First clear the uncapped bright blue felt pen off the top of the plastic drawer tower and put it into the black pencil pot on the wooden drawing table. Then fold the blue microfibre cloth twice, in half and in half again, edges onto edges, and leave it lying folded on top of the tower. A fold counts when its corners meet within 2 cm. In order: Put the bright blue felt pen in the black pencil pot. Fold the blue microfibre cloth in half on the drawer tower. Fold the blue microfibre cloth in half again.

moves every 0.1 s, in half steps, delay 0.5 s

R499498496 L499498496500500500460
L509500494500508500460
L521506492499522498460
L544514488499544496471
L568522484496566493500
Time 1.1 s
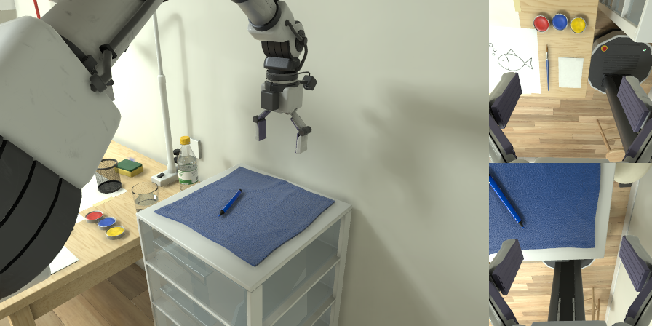C526 R516580435500600500573500432096e479486376 L403567488500600500573500432096e354464448

L586528481496582491500
L590530482496588491500
L590530480496590491500
L589532478495590489500
L589532478493590489500
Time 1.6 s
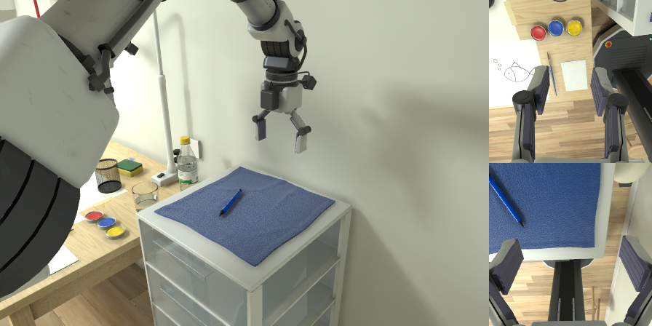C526 R515580435500600500573500432096e479486376 L412570486502600498549497413045e366463448

R499498496 L495496497500496500500
hold
hold
R495494495 L495498497
R503498497
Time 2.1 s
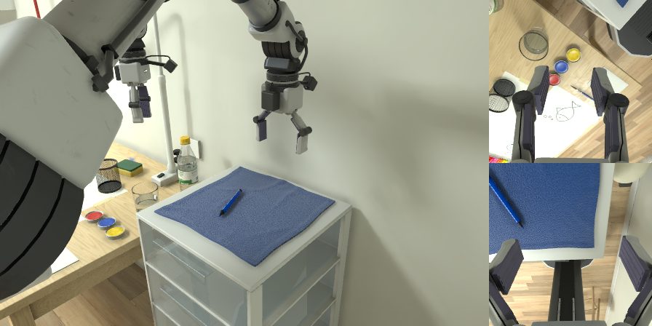C526 R516581435500600500573500431096e479486377 L435579481503599490471491405045e395469445

R505502497
hold
hold
R497496497
hold
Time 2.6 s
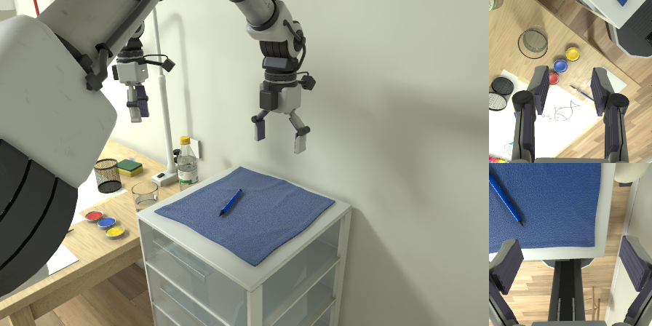C526 R515580435500600500573500432096e479486376 L430577482504600492488492401045e389467446

hold
R501500496 L497496497502496501500
L478488502503478503500
L460482506503462503500
L456482505503458503500
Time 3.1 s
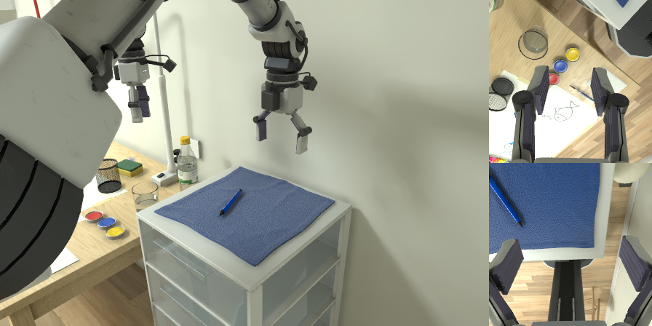C526 R516580435500600500573500432096e479486376 L430577482504600492488492401045e389466446

hold
hold
R509502487501510502460 L517504493498514501500
R516508475501520504460 L532510489498530499500
R522516457500538508460 L554518486497552495500
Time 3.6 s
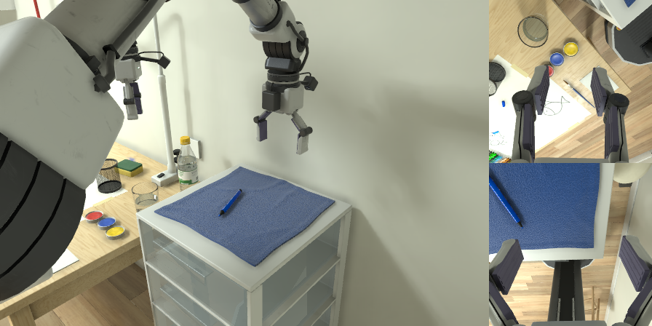C526 R516581435500600500573500432096e479486376 L424575484503600495511494401045e381465447

R521522445501552510460 L574524482496572493500
R514528443501560510500 L584530480496584491500
R504530443499562511500 L588532481493588489500
R492534446499562513500 L586532481493588489500
R487536450499562513500 L588532481493588489500
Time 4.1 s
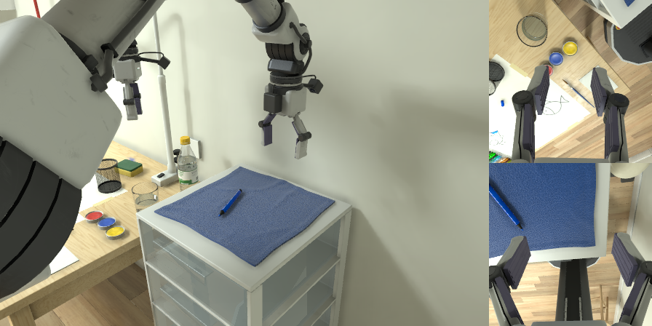C526 R518582430497600500562502421059e483485375 L429577483503600492492492401045e388466446

R485536450499562513500 L588532479493588489500
R485536450499562513500 L588532479493588489500
R485536450499562513500 L588532481495588489500
R483534453499562513500 L588534481495586489500
R483534453499560511500 L588538481493582489500
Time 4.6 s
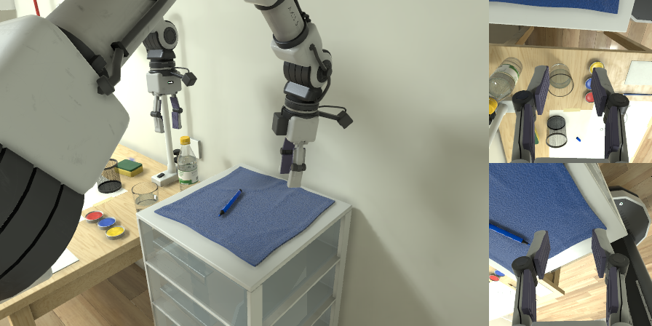C526 R519591417487599505510506401044e489482370 L452585478500599485424490436045e412478443

R486532456499556511500 L586544481493574489500
R489526466500544508500 L578552483496554493500
R492516477499528504500 L569556486498532494500
R493506489499512502500 L549548489
L529534492501504496500
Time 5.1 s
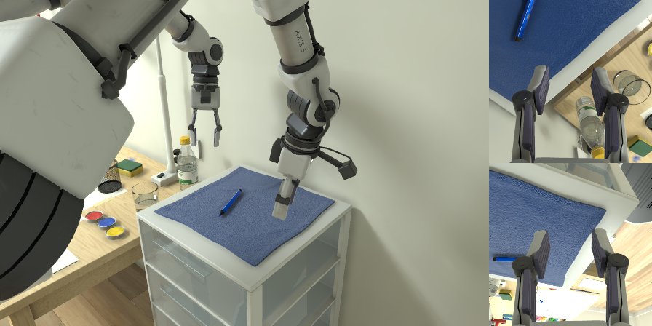C526 R515601404482597513453503412044e495481367 L476595473493598480401495510045e431498439

R496498499500500500500 L512516497
hold
L496498499
hold
hold
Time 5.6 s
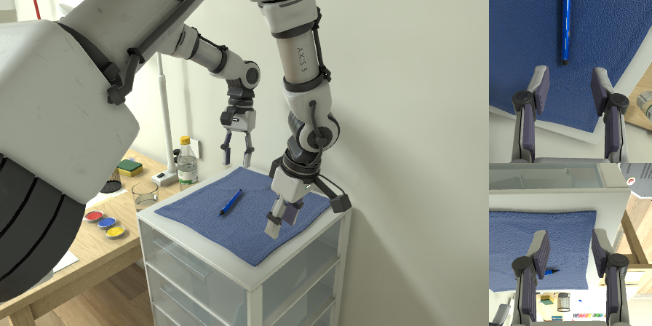C526 R514606400481597517434500425044e498482365 L492607470491598480407499538045e439522437

hold
R495498497 L495498497
L493496496
hold
hold
hold
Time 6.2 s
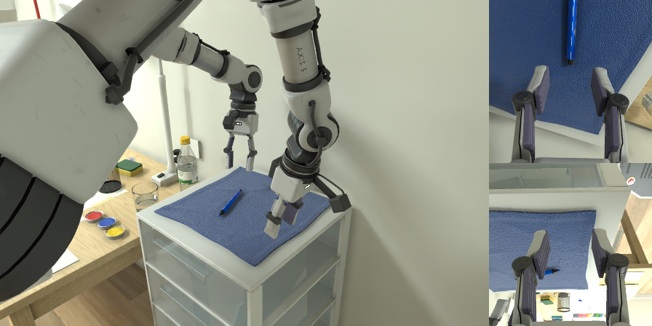C526 R513605400481597517434500425044e498482365 L493608471492598481407500538045e439523437

R498498499 L497514495
L496530491
L493546487500502500500
L493552487
L493548487
L493538489
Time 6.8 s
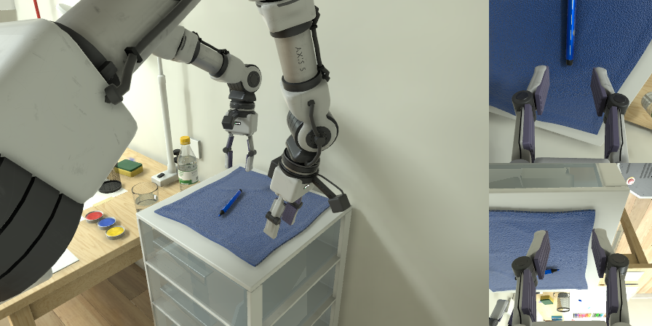C526 R513605399481597517434500425044e498482365 L492608470492598481407500538045e439523437

L494528491
L494524491500500500500
L497512495
hold
hold
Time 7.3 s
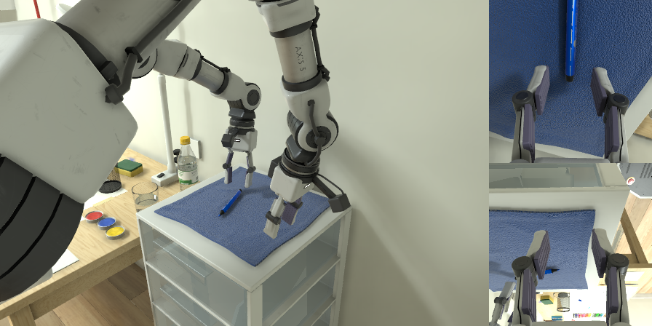C526 R513605399481597517434500425044e498482365 L492621468491598480408500539045e439531437

hold
hold
L495498495
hold
hold
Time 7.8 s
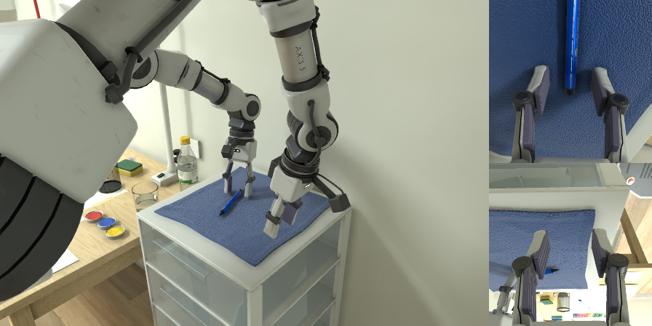C526 R513605399481597517434500425044e498482365 L491625467491598480408499539045e439534437

hold
L497496497500500500460
L497496497500500500460
L495498497500500500460
L495498497500500500471
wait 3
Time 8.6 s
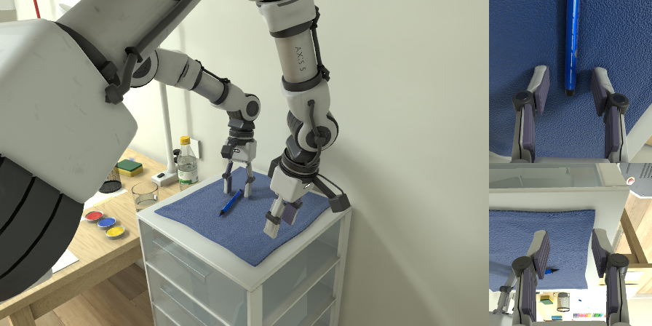C526 R513605399481597517434500425044e498482365 L491625467491598480408499539039e439534436

hold
L495480497
L492460500
L485432506504500499500
L472414512506498500500
L453410527515492500500
L435422542521488503500
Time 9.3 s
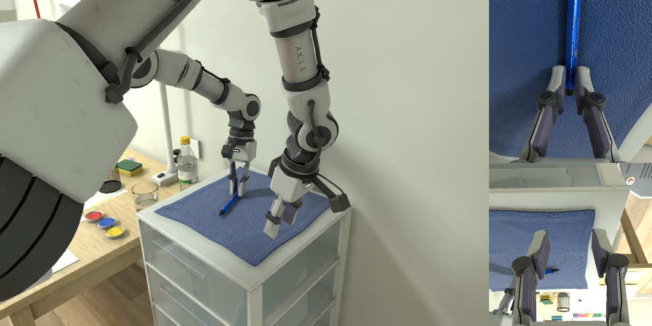C526 R513605399481597517434500425044e498482365 L491624467491598480408499539010e439532436

L419436554528486503500
L412448558534484503500
L409456561536482503500
L407458564538482504500
L405462564538482504500
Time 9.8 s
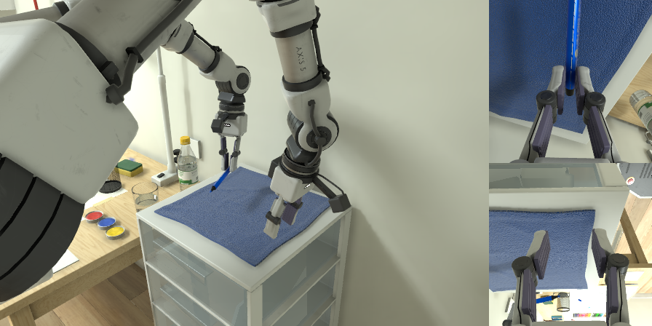C526 R513605399481597517434500425044e498482365 L482605473493599490406496533010e436506436

L403466565538482504500
L403474565538482504500
L403478565540480504500
L404482567540480504500
L402486567540480504500
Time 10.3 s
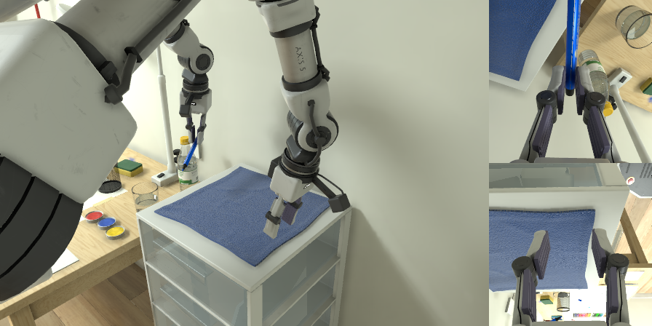C526 R513605399481597517434500425044e498482365 L459593490491598520402488516010e424485438

L401490565542480503500
L401496565542480503500
L403502565542480501500
L403506565540480502500
L403510565540482504500
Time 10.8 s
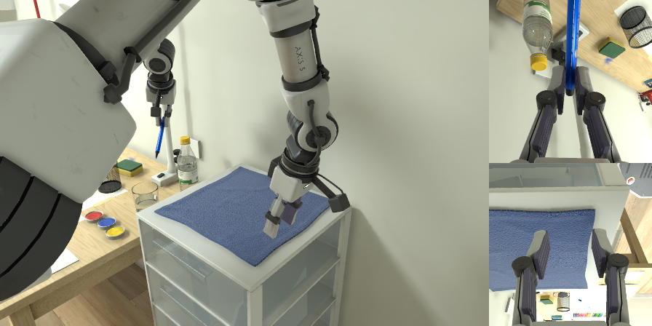C526 R513605399481597517434500425044e498482365 L433588508484586548401485494010e409478445

L403516565540482504500
L405520562540482502500
L404522561536482503500
L411526555530486503500
L416530551523490502500
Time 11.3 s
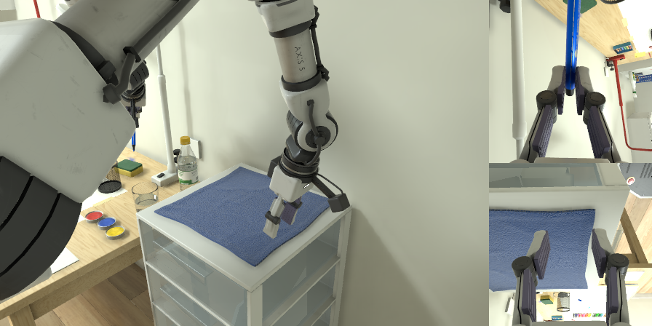C526 R513605400481597517434500425044e498482365 L408589525473565571404490472010e394486459

L422534548515494502500
L431534543
L445530533504498501500
L462520520
L480508509
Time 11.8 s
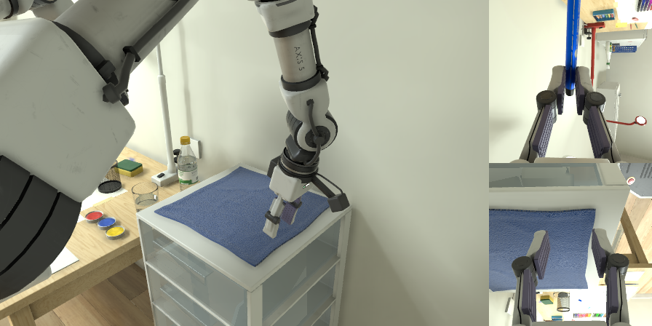C526 R513605400481597517434500425044e498482365 L384597541462544581409498458010e382502470

hold
hold
L499498496
L499500496
L501512496
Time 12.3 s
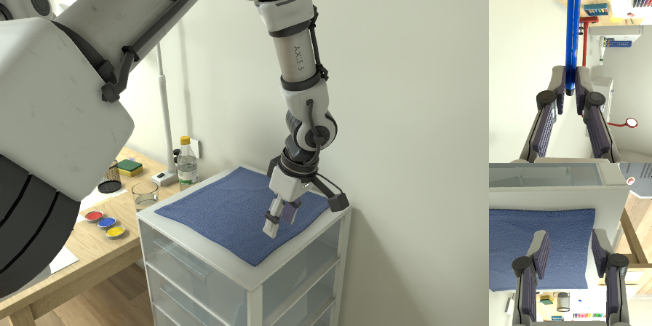C526 R513605400481597517434500425044e498482365 L372604550460541582410499456010e375511473

L502526493
L505552488
L508572483
L507582480
L507578480
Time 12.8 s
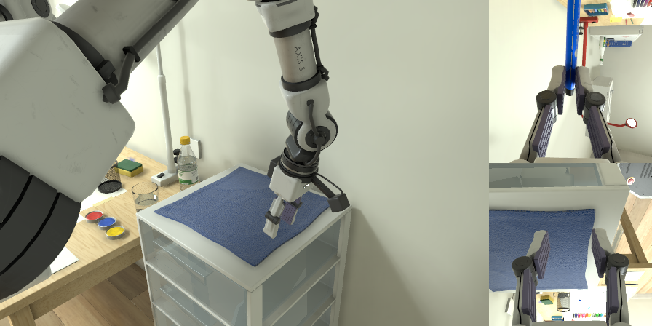C526 R513605400481597517434500425044e498482365 L372605549460541582410499456010e375513473

L506564484
L505546486
L503532489
L502524491
L500512494
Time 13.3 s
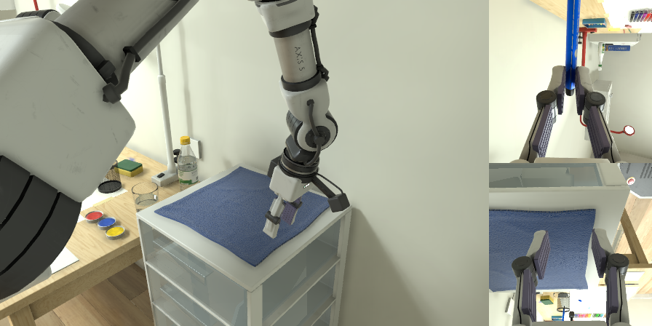C526 R513605400481597517434500425044e498482365 L374624546460540582410499456010e385529473

hold
hold
hold
hold
L501496498
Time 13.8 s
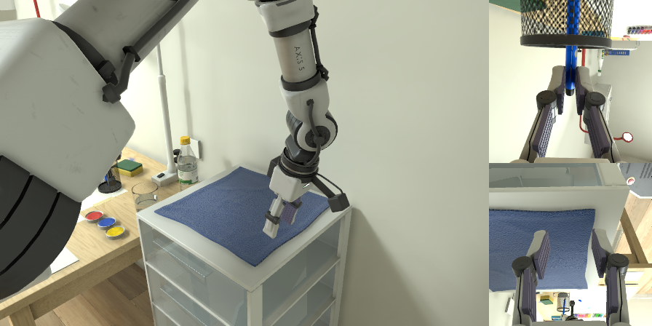C526 R513605400481597517434500425044e498482365 L374633544460540582410499456010e388537472

L503496497
hold
hold
L499496498
hold
L499496498500500500534
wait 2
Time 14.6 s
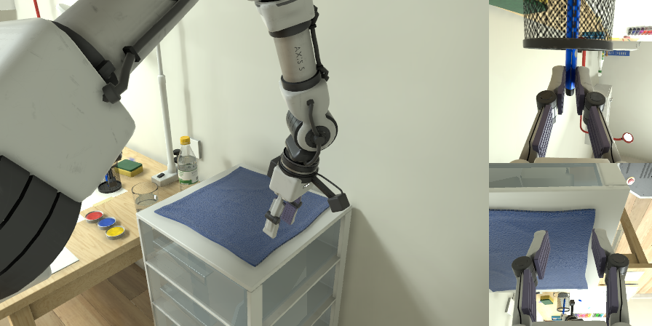C526 R513605400481597517434500425044e498482365 L375633544460541582410499456010e388537472

hold
hold
hold
L502492491
L507480480
L516464465
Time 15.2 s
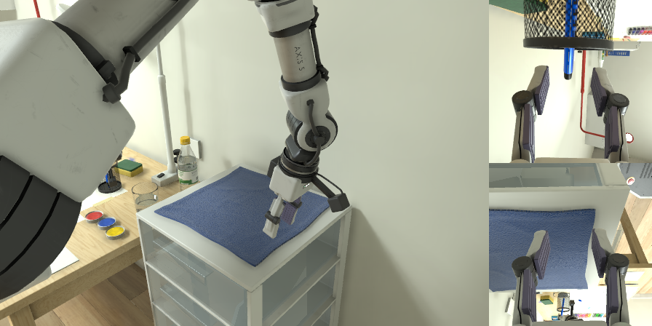C526 R513605400481597517434500425044e498482365 L375633545460541582410499456045e388537472

L526446450501498498500
L531438438501486489500
L535438435501470479500
L536444439501458471500
L535452445499450465500
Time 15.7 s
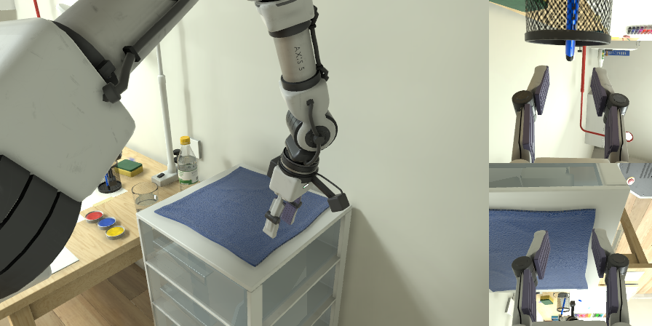C526 R513605400481597517434500425044e498482365 L377630541460541582410499457045e389532472

L534458450499446463500
L535460451499446463500
L534464450499446463500
L534464450500446463500
L536468449501446465500
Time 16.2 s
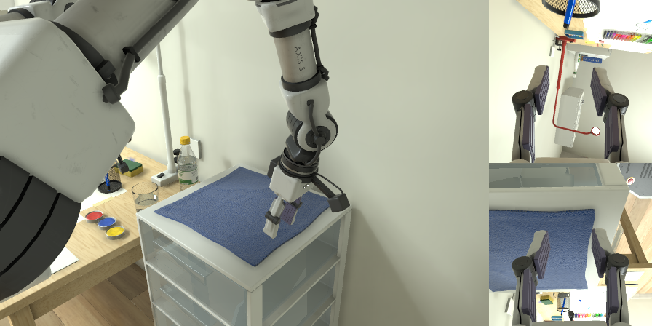C526 R513605400481597517434500425044e498482365 L386615525449550570426517434045e397513468

L536472449501444465500
L537476451501444467500
L535480451502444468500
L536484449503442470500
L538488449503442470500
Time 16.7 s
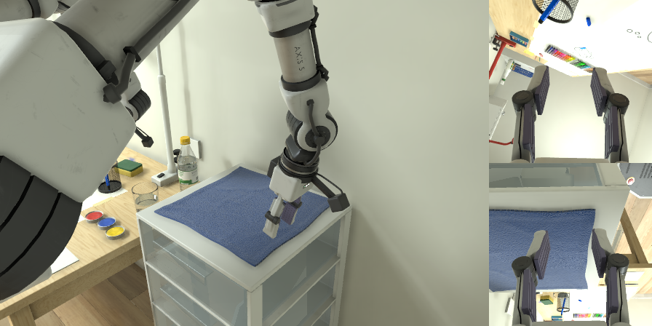C526 R513605400481597517434500425044e498482365 L395606513441569543474534410045e402499461

L538492449503440472500
L537496451504440474500
L537498451504440474500
L537500451504440476500
L537500451504438476500
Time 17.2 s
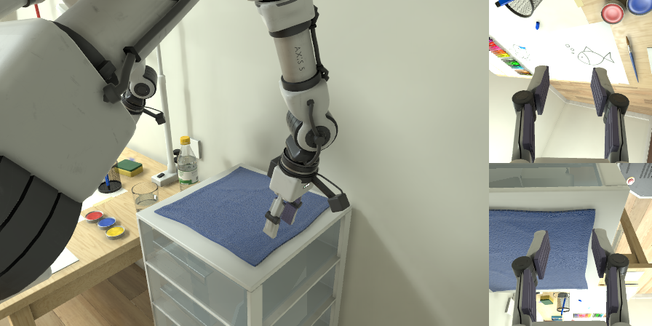C526 R513605400481597517434500425044e498482365 L404602500448584517530537412045e403491457

L537500451503438479500
L537502451503438481500
L537502453504438482500
L537502453504436482500
L537504451504436482500
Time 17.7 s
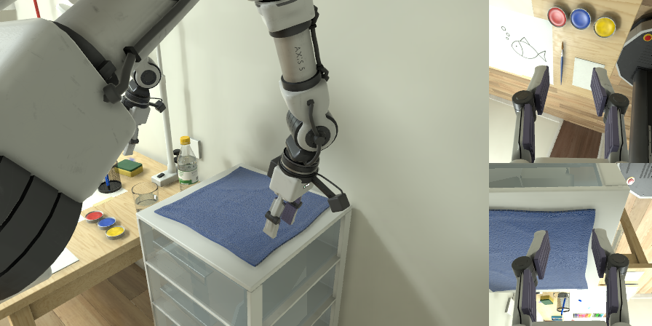C526 R513605400481597517434500425044e498482365 L414602488463593497578529444045e403486455

L537504451504436484500
L537504453503436487500
L536504455503436487500
L536506455503436487500
R493504498 L539510452501438487500
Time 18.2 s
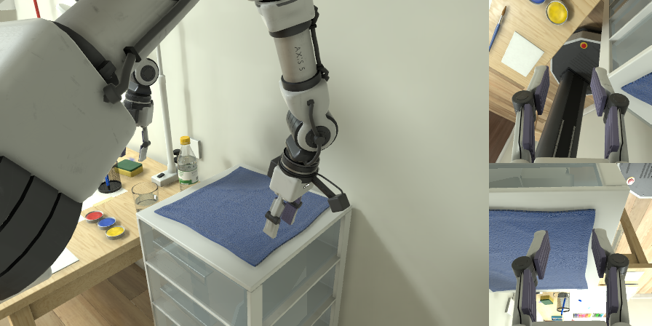C526 R513605400481597517434500425044e498482365 L424603476484598485599516497045e403483453

R484512500 L544516447501438487500
R469528506 L545528445501448489500
R451542511 L545540445502462491500
R449544511 L539544452501478496500
R461534510 L528536466
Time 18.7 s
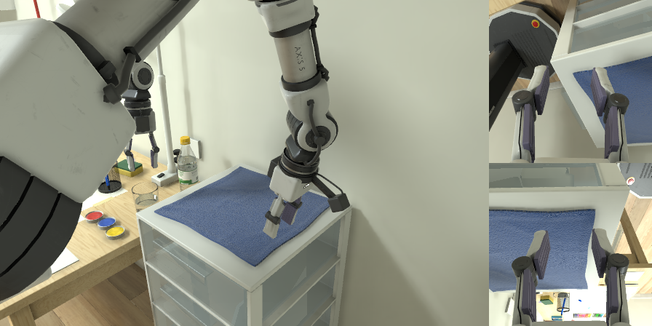C526 R512606400481597517434500425044e497482366 L434605464503599485585506552045e407480448

R475520507 L517522477499498496500
hold
R495500497
hold
hold
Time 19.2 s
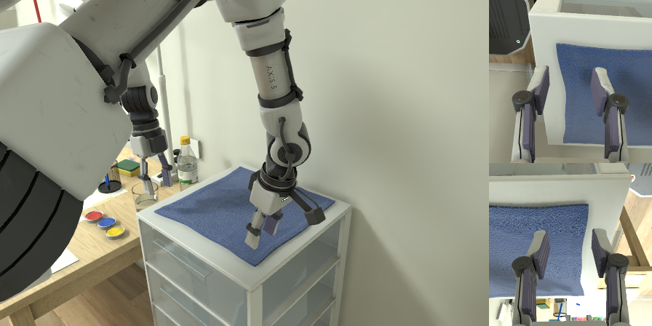C526 R502615403481597517434500425044e489489374 L444615451511599488567502574045e423485439

hold
L499500496
R501500496 L499502496
hold
hold
L499500496
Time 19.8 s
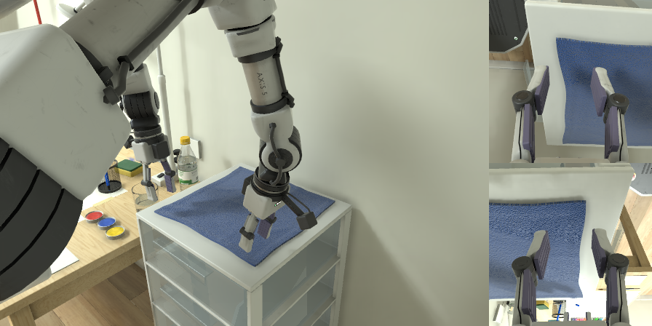C526 R501616403481597517434500425044e489490375 L445616450512598488567501574045e424486439

hold
R497500497 L499502496
R496514499 L501514496
R494528502 L502528493
R495536503 L502536493
R496534501502502499500 L503536495
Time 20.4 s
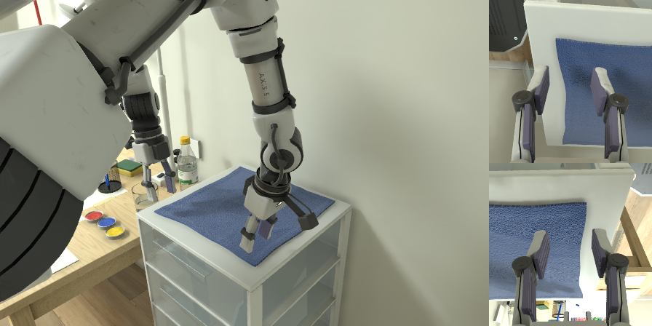C526 R502616403481597517434500425044e489490375 L445616450512598488567501574045e424487439

R498530499 L501532496
R497522497 L499524496
R497512497 L497514495
hold
hold
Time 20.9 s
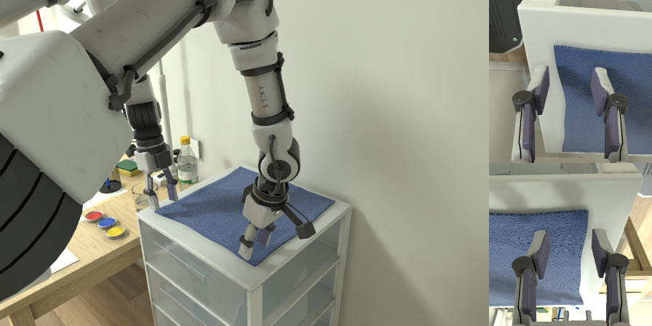C526 R501623404481597517434500425044e491496377 L446623450512598488567501574045e427493440

hold
R497504497498500501490 L497504495500498500460
R497504497498500501490 L497504495501498502490
R497504497498500501490 L497504495499500502490
R497504495499500502490 L497504495498500501490
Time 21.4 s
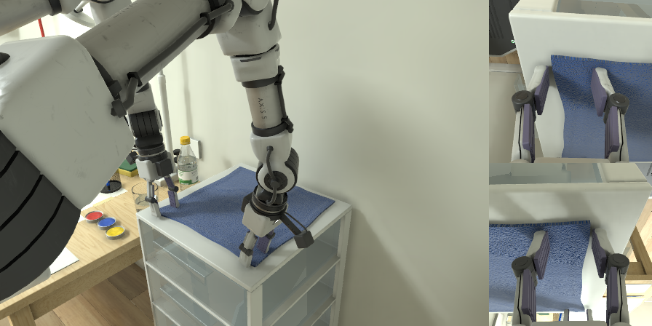C526 R501626404481597518433501425045e492499378 L446626450513599488567500574045e427496441

R497504495499500502490 L497504495498500501490
R497506495501500502490 L496506493498500501490
R495506495498500501490 L496506493498500501490
R495506495498500501490 L496506493498500501492
R495506495499500502492 L497506495498500501493
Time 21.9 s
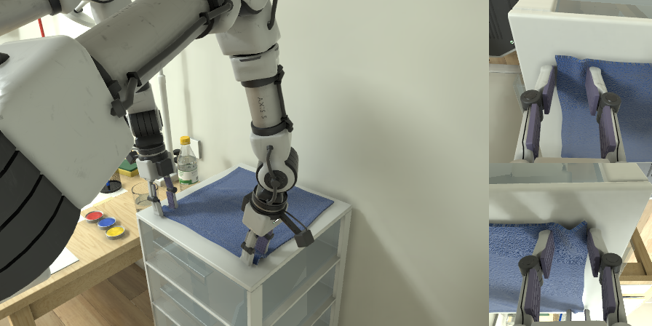C526 R501626404482597518433501425035e492499378 L446626450513599489566500575025e427496441

R497506495499500502492 L497504495
hold
hold
hold
hold
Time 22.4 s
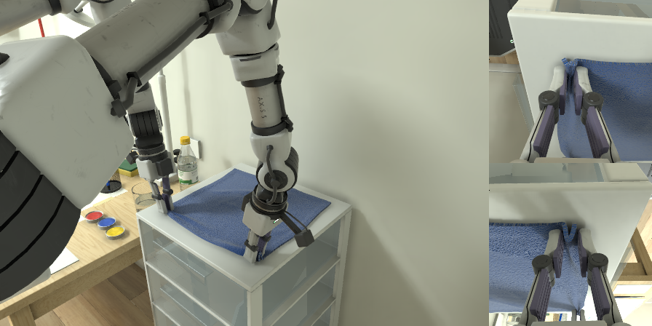C526 R501626404482597518433501425006e492499378 L446626450513599489567500575007e427496441

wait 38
R500494500500500500500 L502492499
R505480505 L508476506
R514456515502500499500 L517452518502500499500
R523434523 L526432526504500499500
R526424528503502497500 L531424531503500497500
R529428532503502497500 L537428538503500497500
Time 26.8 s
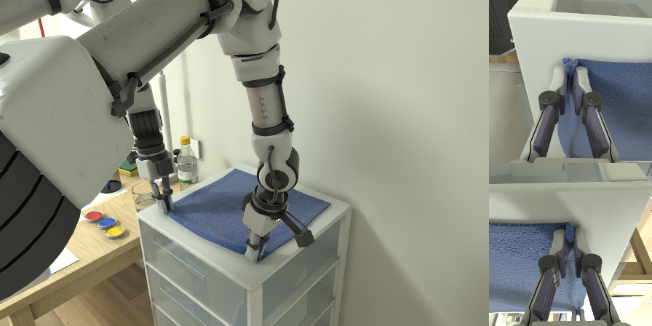C526 R501625404481597518433501425006e492498377 L447626450513598488567500575007e427495441

R538436542503502495500 L544438548505500497500
R546450550505502495500 L552454557505500497500
R555468558505502497500 L560472563505500495500
R558484561507502496500 L561486567507500494500
R558500563507502494500 L561500567507502494500
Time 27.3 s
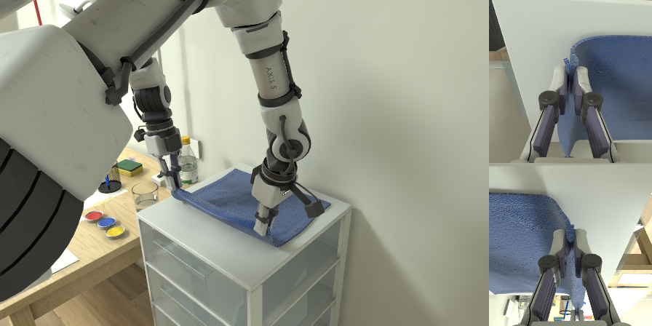C526 R507610411483596520433504426006e489488373 L454609458515598491567497575007e423484437

R555512560507502494500 L558514563507502494500
R547522552507502494500 L552524555507500494500
R538528542505502495500 L543530545507500494500
R532534533505502495500 L534534536505500495500
R527540530505502497500 L529538532505500495500
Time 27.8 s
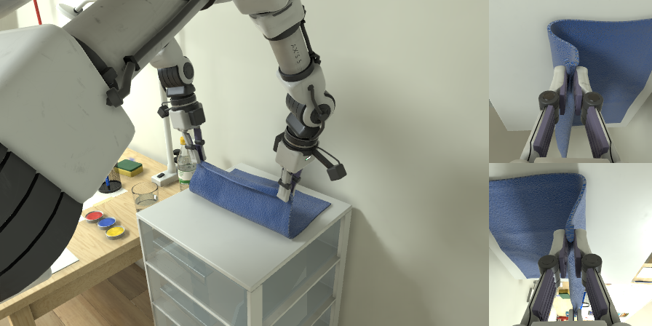C526 R522602427487596524432509427006e495491372 L469603475518598495567492574007e424489440

R524544527505502497500 L529544530505500495500
R521546525 L526546528
R518540520503500497500 L520540522503500497500
R512530513503500497500 L514530515503500497500
L508516506
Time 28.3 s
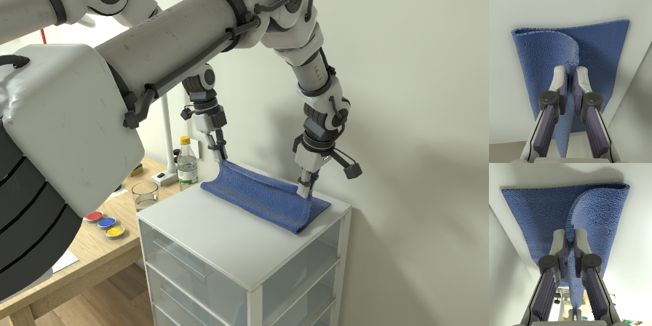C526 R532610439491596527431514429006e502506375 L481611488521598498567487573007e427505445

R499502498
R497498497 L497498495501500498500
hold
hold
hold
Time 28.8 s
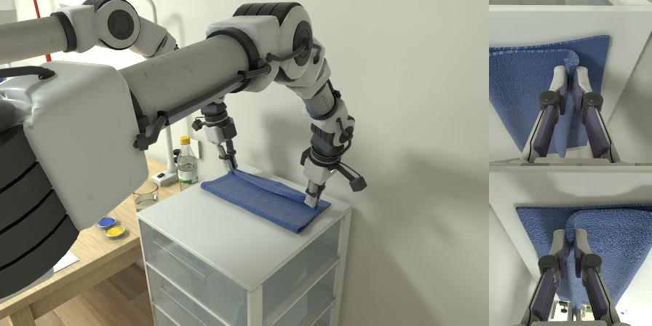C526 R537620444492595529431516429006e505519376 L486620494522597500567485573007e429519448

L499498498
R499498496502500499540 L499498498502500499540
R497496497502500499540 L497498497502500499540
R497496497500500500540 L497498497500500500540
R499498496500500500528 L497496497500500500539
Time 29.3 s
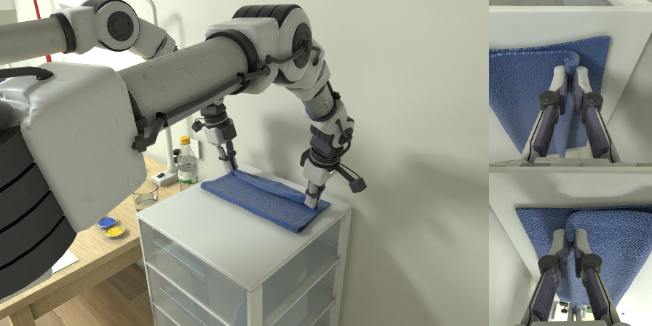C526 R537620444493595529431517429006e505519376 L486620493523597500567484573007e429518448

hold
L499498498
R499488498 L499490498
R503474497 L498476501
R512456491499494498500 L497458503500506500500
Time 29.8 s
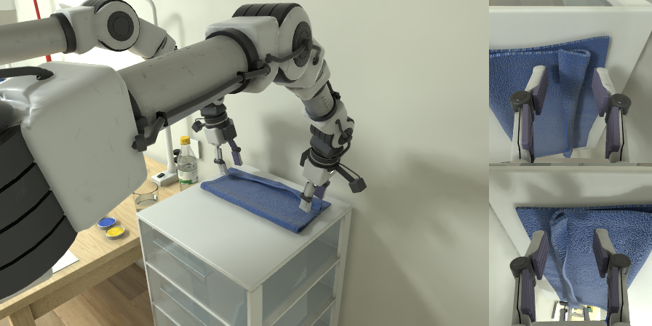C526 R537619444493595530431517429061e505519376 L486620493523597501566483573063e429518448

R524440481497480497500 L495444503502520499500
R535440470496460493500 L493452498504538501500
R547456459493440489500 L492476492507558502500
R554472453493430487500 L491496488507570502500
R553480451490426486500 L492504486509572502500
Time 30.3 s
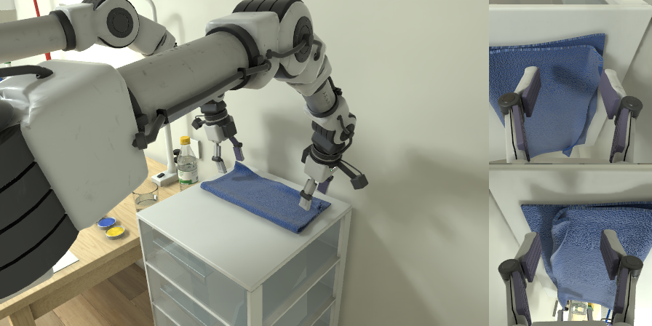C526 R538615443493595530432517428062e505515375 L486616494523597501568483572062e428515448

R553478451490426484500 L490502486509572502500
R553476449490424484500 L488500485509572502500
R551476449492426486500 L488500485509572502500
R551478449492426486500 L490502486509572504500
R551478451490426484500 L490502486507572504500
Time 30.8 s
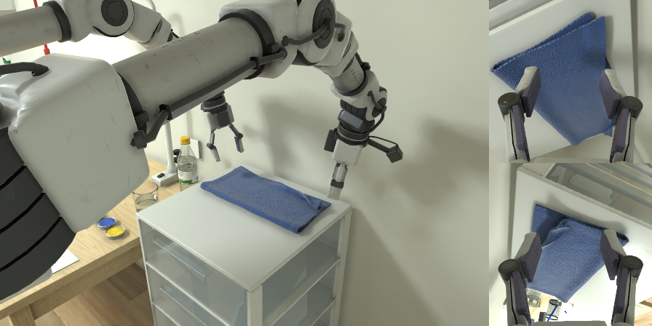C526 R551604434489597519479517404062e512512369 L484610493521598495594481528062e427512448

R550478454490428484500 L490502486507568502500
R541480460493440487500 L491502490506556500500
R527486470494458491500 L492500492504540501500
R514492482497476495500 L494498493502522501500
R504496491499490496500
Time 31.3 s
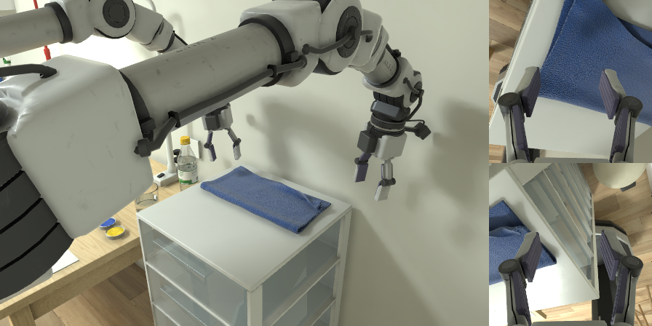C526 R565598421494600506547508412062e518514364 L482611490514599491591484462062e428513447

L498498499500502500500
hold
hold
hold
hold
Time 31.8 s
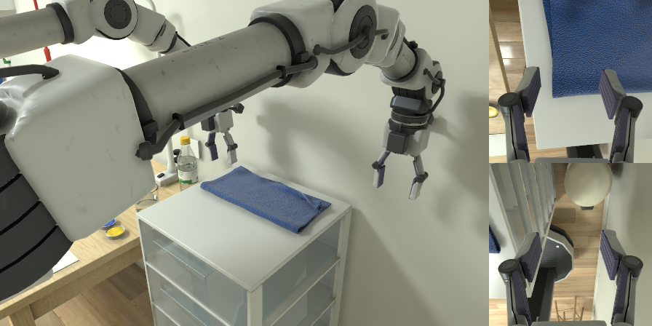C526 R573595415500600501575501433062e520512362 L481612488510599490574486434062e429513447

R493496498 L495498497
hold
hold
hold
R483502505502500499460
R465506516503500497460 L498498499
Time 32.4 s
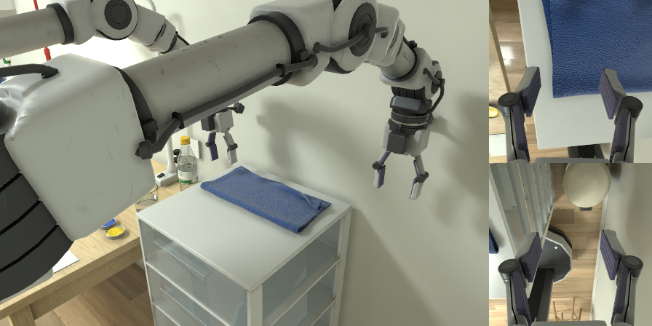C526 R573595415500600501575500433062e520512362 L481612488510599490574486434062e429513447

R440510532507500494460
R420516548510500491460
R409518555511500489477
R407518556513500488500
R407520556514500490500
R408522558512500491500
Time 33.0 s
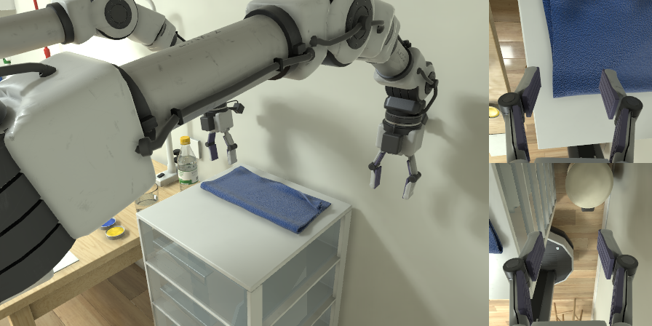C526 R568597418502600502575500433034e516507364 L481612488510599490574486434062e429513447

R408522558512498491500
R413524554512498491500
R431534545511500493500
R453546535507500496500
R474554528
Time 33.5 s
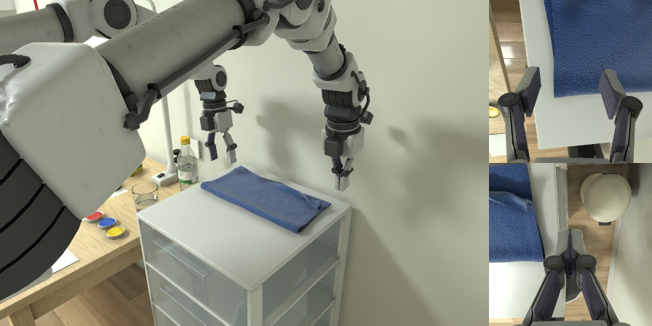C526 R545602433512598513574499433000e498501375 L481612488510599490574486434062e429513447

R489556520
R508546514502500501500
R526528512
R537514509
R541504506
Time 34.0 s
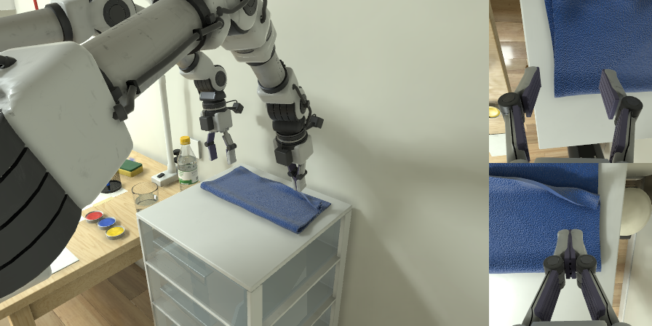C526 R527612446519596520575499434000e487509383 L480612489510599490574486434062e429513447

R545498505
R544498503
R544498503
R542494501
R537476492
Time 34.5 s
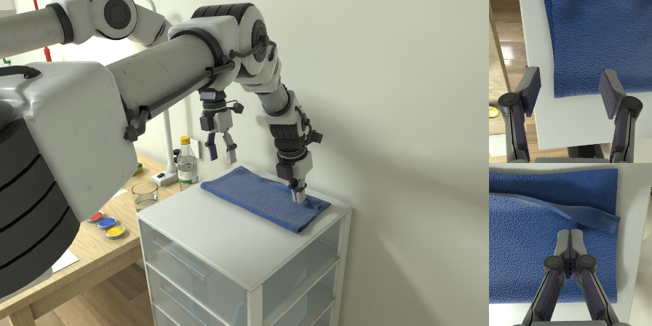C526 R532621451518596521575500434000e493522382 L481612488510599490574486434062e429513447

R532456481
R533438467498500501500
R537438451495500503500
R545444434490500509500
R555456417487500512500
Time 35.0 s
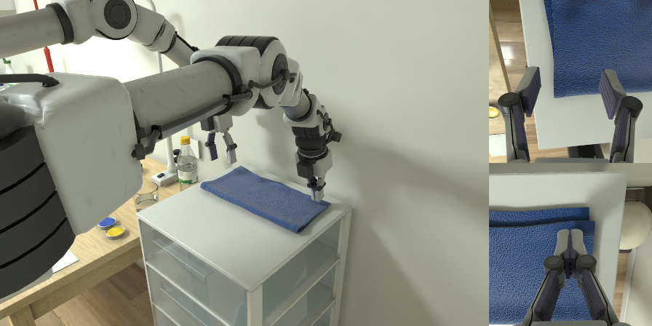C526 R544621452518596520575500434000e499529379 L481612489510599490574486434062e429513447

R559460410485500514500
R559460410483500515500
R557460412483500513500
R554462415485500512500
R538472434486500510500
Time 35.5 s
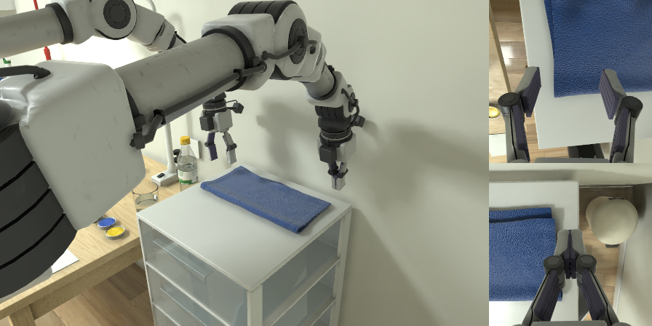C526 R554606441514598516575500434000e507514373 L480612488510599490574486434062e429513447

R524480456491500506500
R510490477
hold
hold
R495498497498500501500
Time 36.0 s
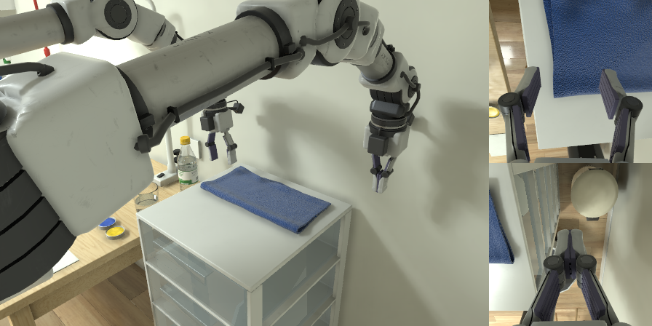C526 R570597419502600504575501434000e518511363 L481612488510599490574486434062e429513447

hold
hold
R497498497 L502510499500500500490
L505526503
L510544506500502500500
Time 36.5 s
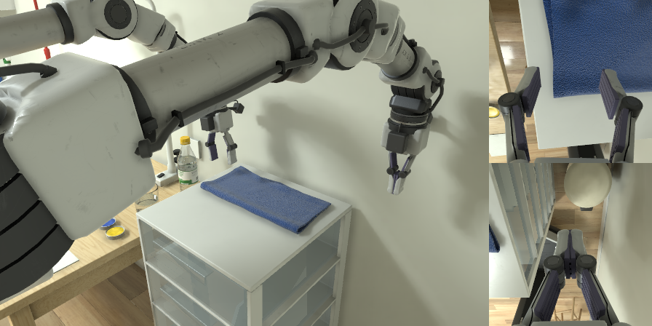C526 R572595415500600501575501434000e520512362 L481612488510599490574486434062e429513447

L512552507
L507546504502502499500
L502534499
L497524497
L497520495
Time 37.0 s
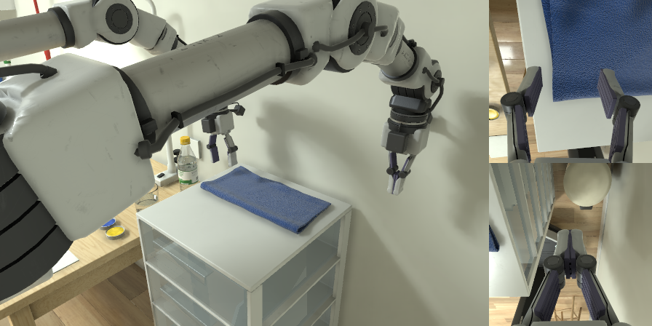C526 R572595415500600500575500434000e519512362 L482615489509599490574486434052e430520447

L497510497
hold
hold
L497502497499500498490
L497502497499500498490
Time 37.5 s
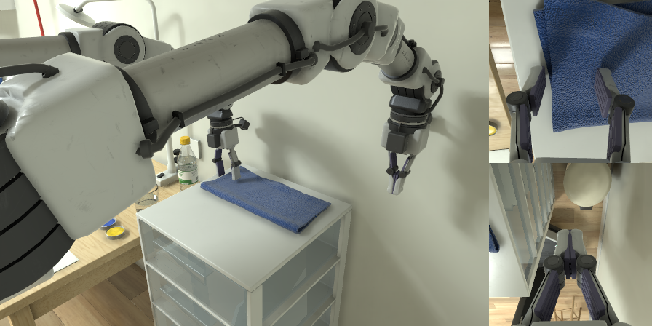C526 R572595415500600500575500434000e519512362 L484626490509599490573487433052e430531448

L495502497500500500490
L497504497498500501490
L497502497498500501490
L497504497499500498490
L497504497499500498490
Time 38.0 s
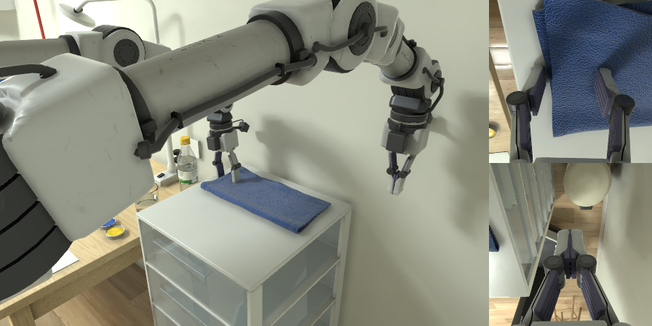C526 R572595415500600500575500434000e520512362 L484626490510599491573487433049e430531448

L495504497500500500490
L497504497500500500490
hold
L495504497500502500490
L495504497501500502490
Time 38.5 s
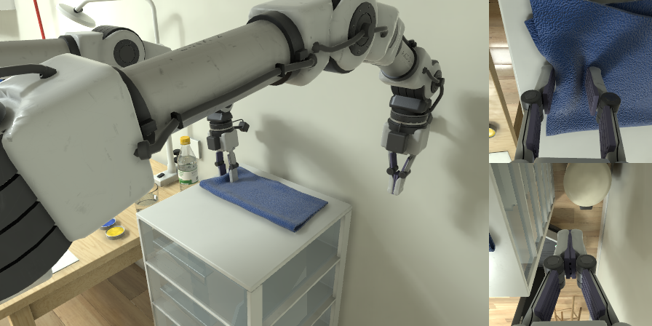C526 R572595415500600500575500434000e520512362 L484626490510599491573486433033e430531448

L493504498501500502493
L493504498500500500493
L493504498500500500495
L493504498501500502495
L495502497
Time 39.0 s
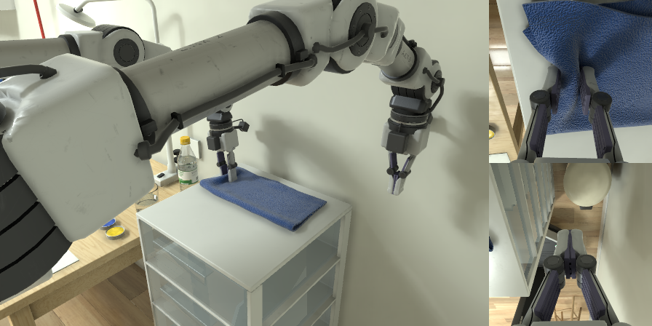C526 R572595415500600500575500434000e520512362 L484626490510599491573486433014e430531448

L500490492500500500500
L507472486499500498500
L517442479499500496500
L523416471501500496500
L530406465500500494500
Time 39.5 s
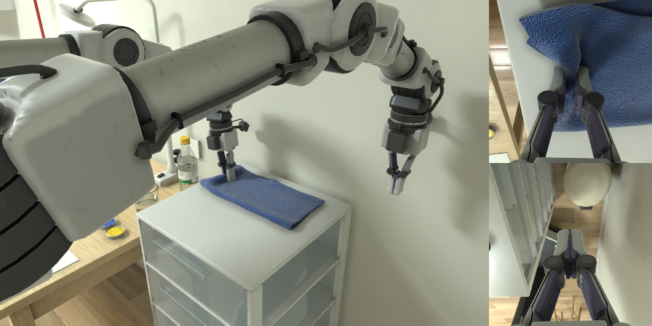C526 R572595415500600500575500434000e520512362 L484626490510599490573486433009e430531448

L535408460498500492500
L547424450497500490500
L557446443497500488500
L568470435498500486500
L571492432498500486500
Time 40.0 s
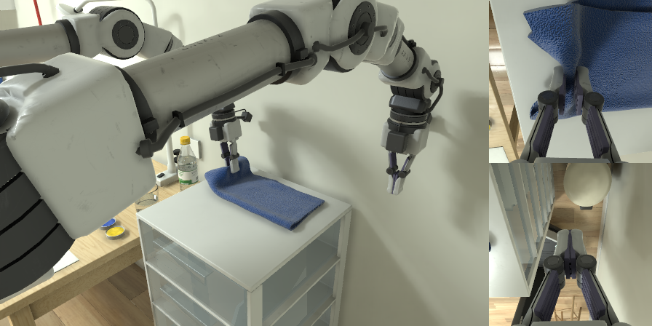C526 R572595415500600500575500434000e519512362 L489613486513599491573484433008e432515444

L564512436498500486500
L556526444498500486500
L544538455498500486500
L537546461499500488500
L531550467
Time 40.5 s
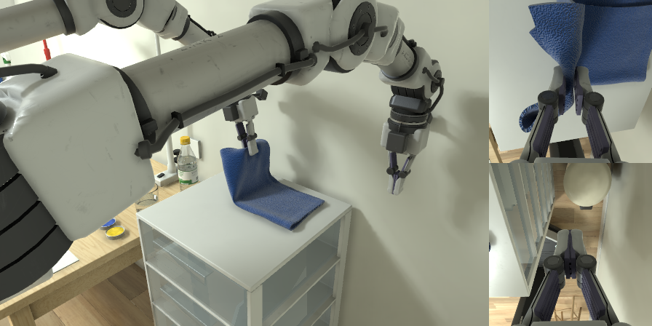C526 R572595415500600500575500434000e520512362 L504599472522597490571477434008e438506433

L525552471498500492500
L519546476
L514534482500500494500
L505518488
hold
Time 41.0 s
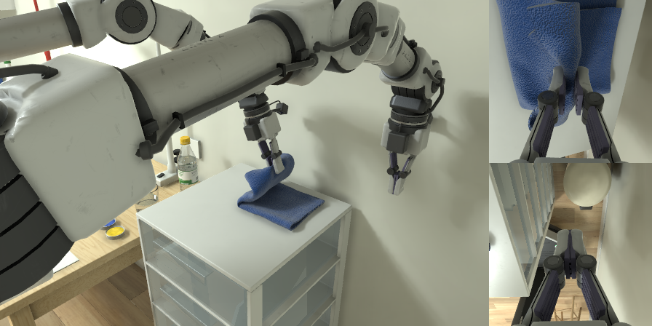C526 R572595415500600500575500434000e520512362 L517608459531594490569470434008e444516427

L496500499
hold
hold
hold
hold
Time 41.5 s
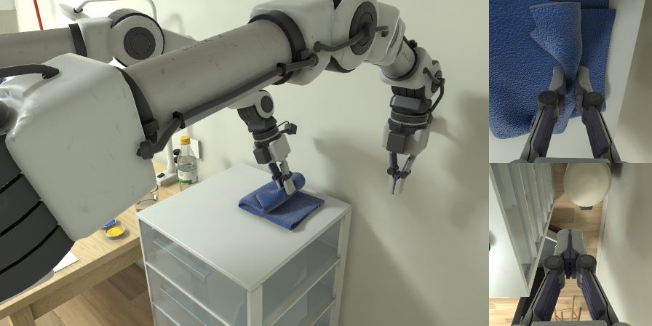C526 R573595415500600500575500434000e519512362 L522617454535593489568467434008e446523426

hold
L494496500
hold
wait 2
L496498499499500498540
L495498497499500498540
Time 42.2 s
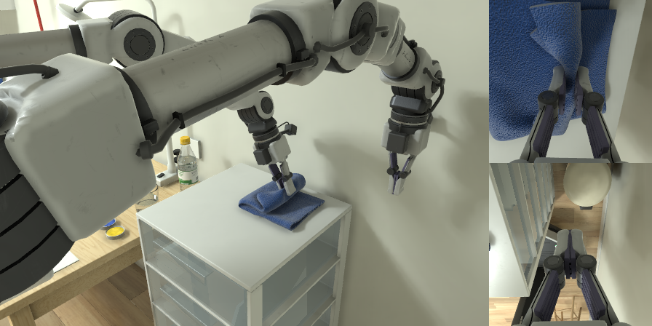C526 R573595415500600500575500434000e520512362 L522618454535593489568467434008e446523426

L495498497500500500540
L496496499500500500540
L496498499500500500530
hold
hold
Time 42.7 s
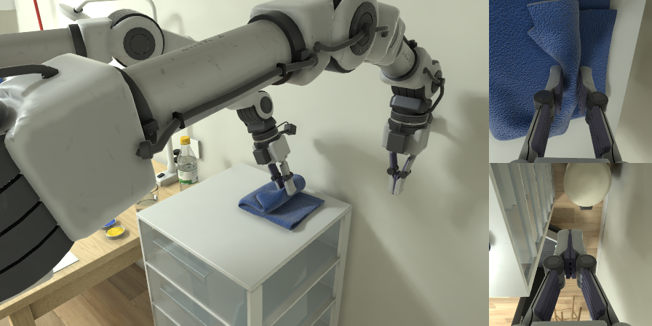C526 R573595415500600500575500434000e520512362 L522618455535593489568467434032e445523426

hold
L495488497
L497474497
L495454497
L489432497
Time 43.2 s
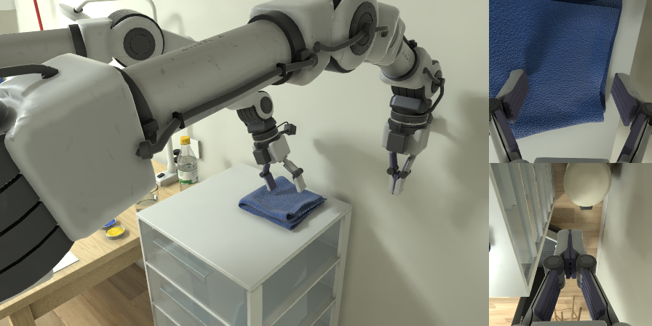C526 R572595415500600500575500434000e520512362 L522618455535593489568467434085e445523426

L471424499499500504500
L441432503499500511500
L416446510500500515500
L400456514500500516500
L394462514501500518500
L392464514501500518500
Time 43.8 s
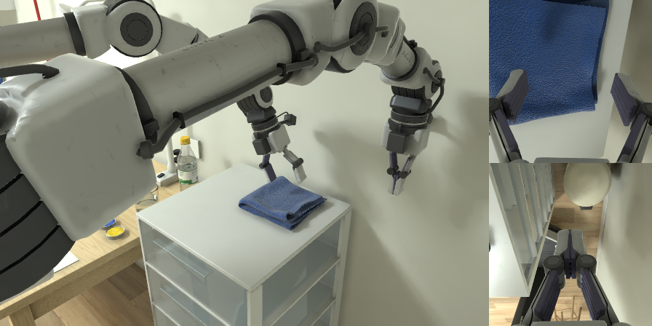C526 R573595415500600500575500434000e520512362 L521607455535593490568467434085e445510424

L396466513499500519500
L398468513499500519500
L414472510500500516500
L438480508501502512500
L464490503500502508500
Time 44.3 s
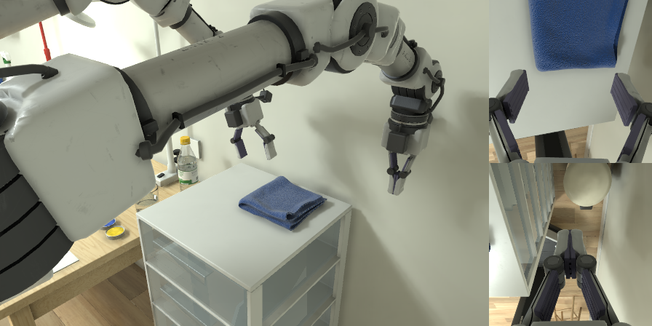C526 R572595415500600500575500434000e520512362 L498594458523597491572477434085e437489423

L484496500500500506500
hold
hold
hold
hold
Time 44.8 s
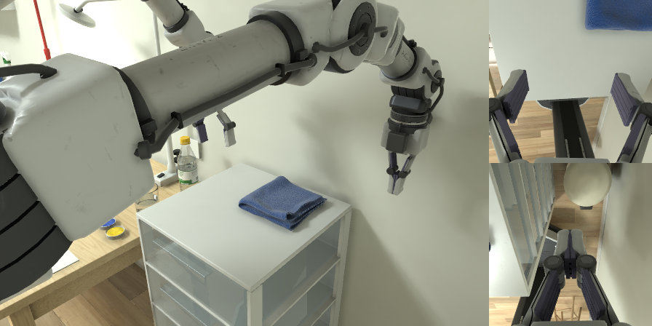C526 R572595415500600500575500434000e520512362 L477587461512599491574485434085e429479425

R495498497499500498540
R497498497500500500540
R497498497500500500540
R497498497500500500540
R495498497500500500540
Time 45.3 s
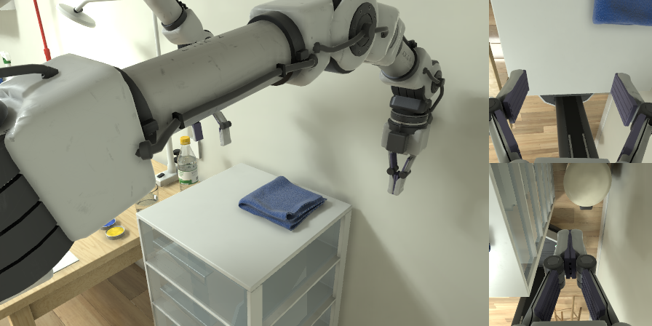C526 R572595415500600500575500434000e520512362 L476587461509599491574487434085e429479425

R495496497500500500530
hold
hold
hold
hold
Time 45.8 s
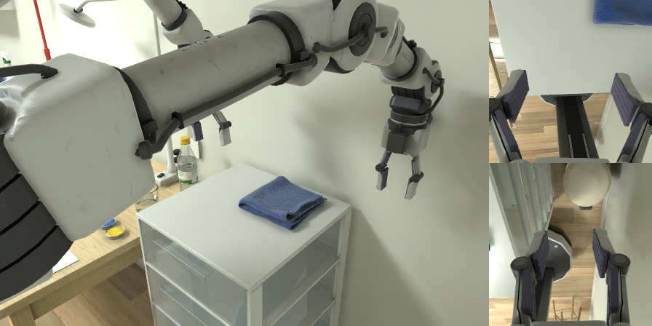C526 R573595415500600500575500434065e520512362 L476587461509599491574487434085e429479425

hold
hold
hold
hold
hold
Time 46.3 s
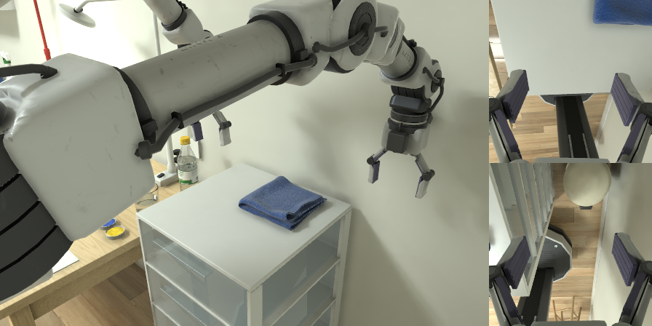C526 R572595415500600500575500434084e520512362 L476587461509599491574487434085e429479425

hold
hold
hold
hold
hold
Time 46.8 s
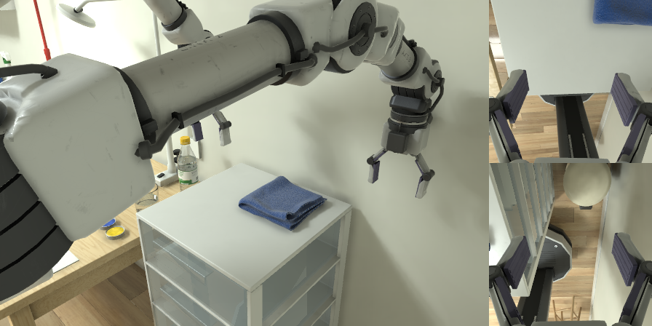C526 R572595415500600500575500434084e520512362 L476587461509599491574487434085e429479425

done
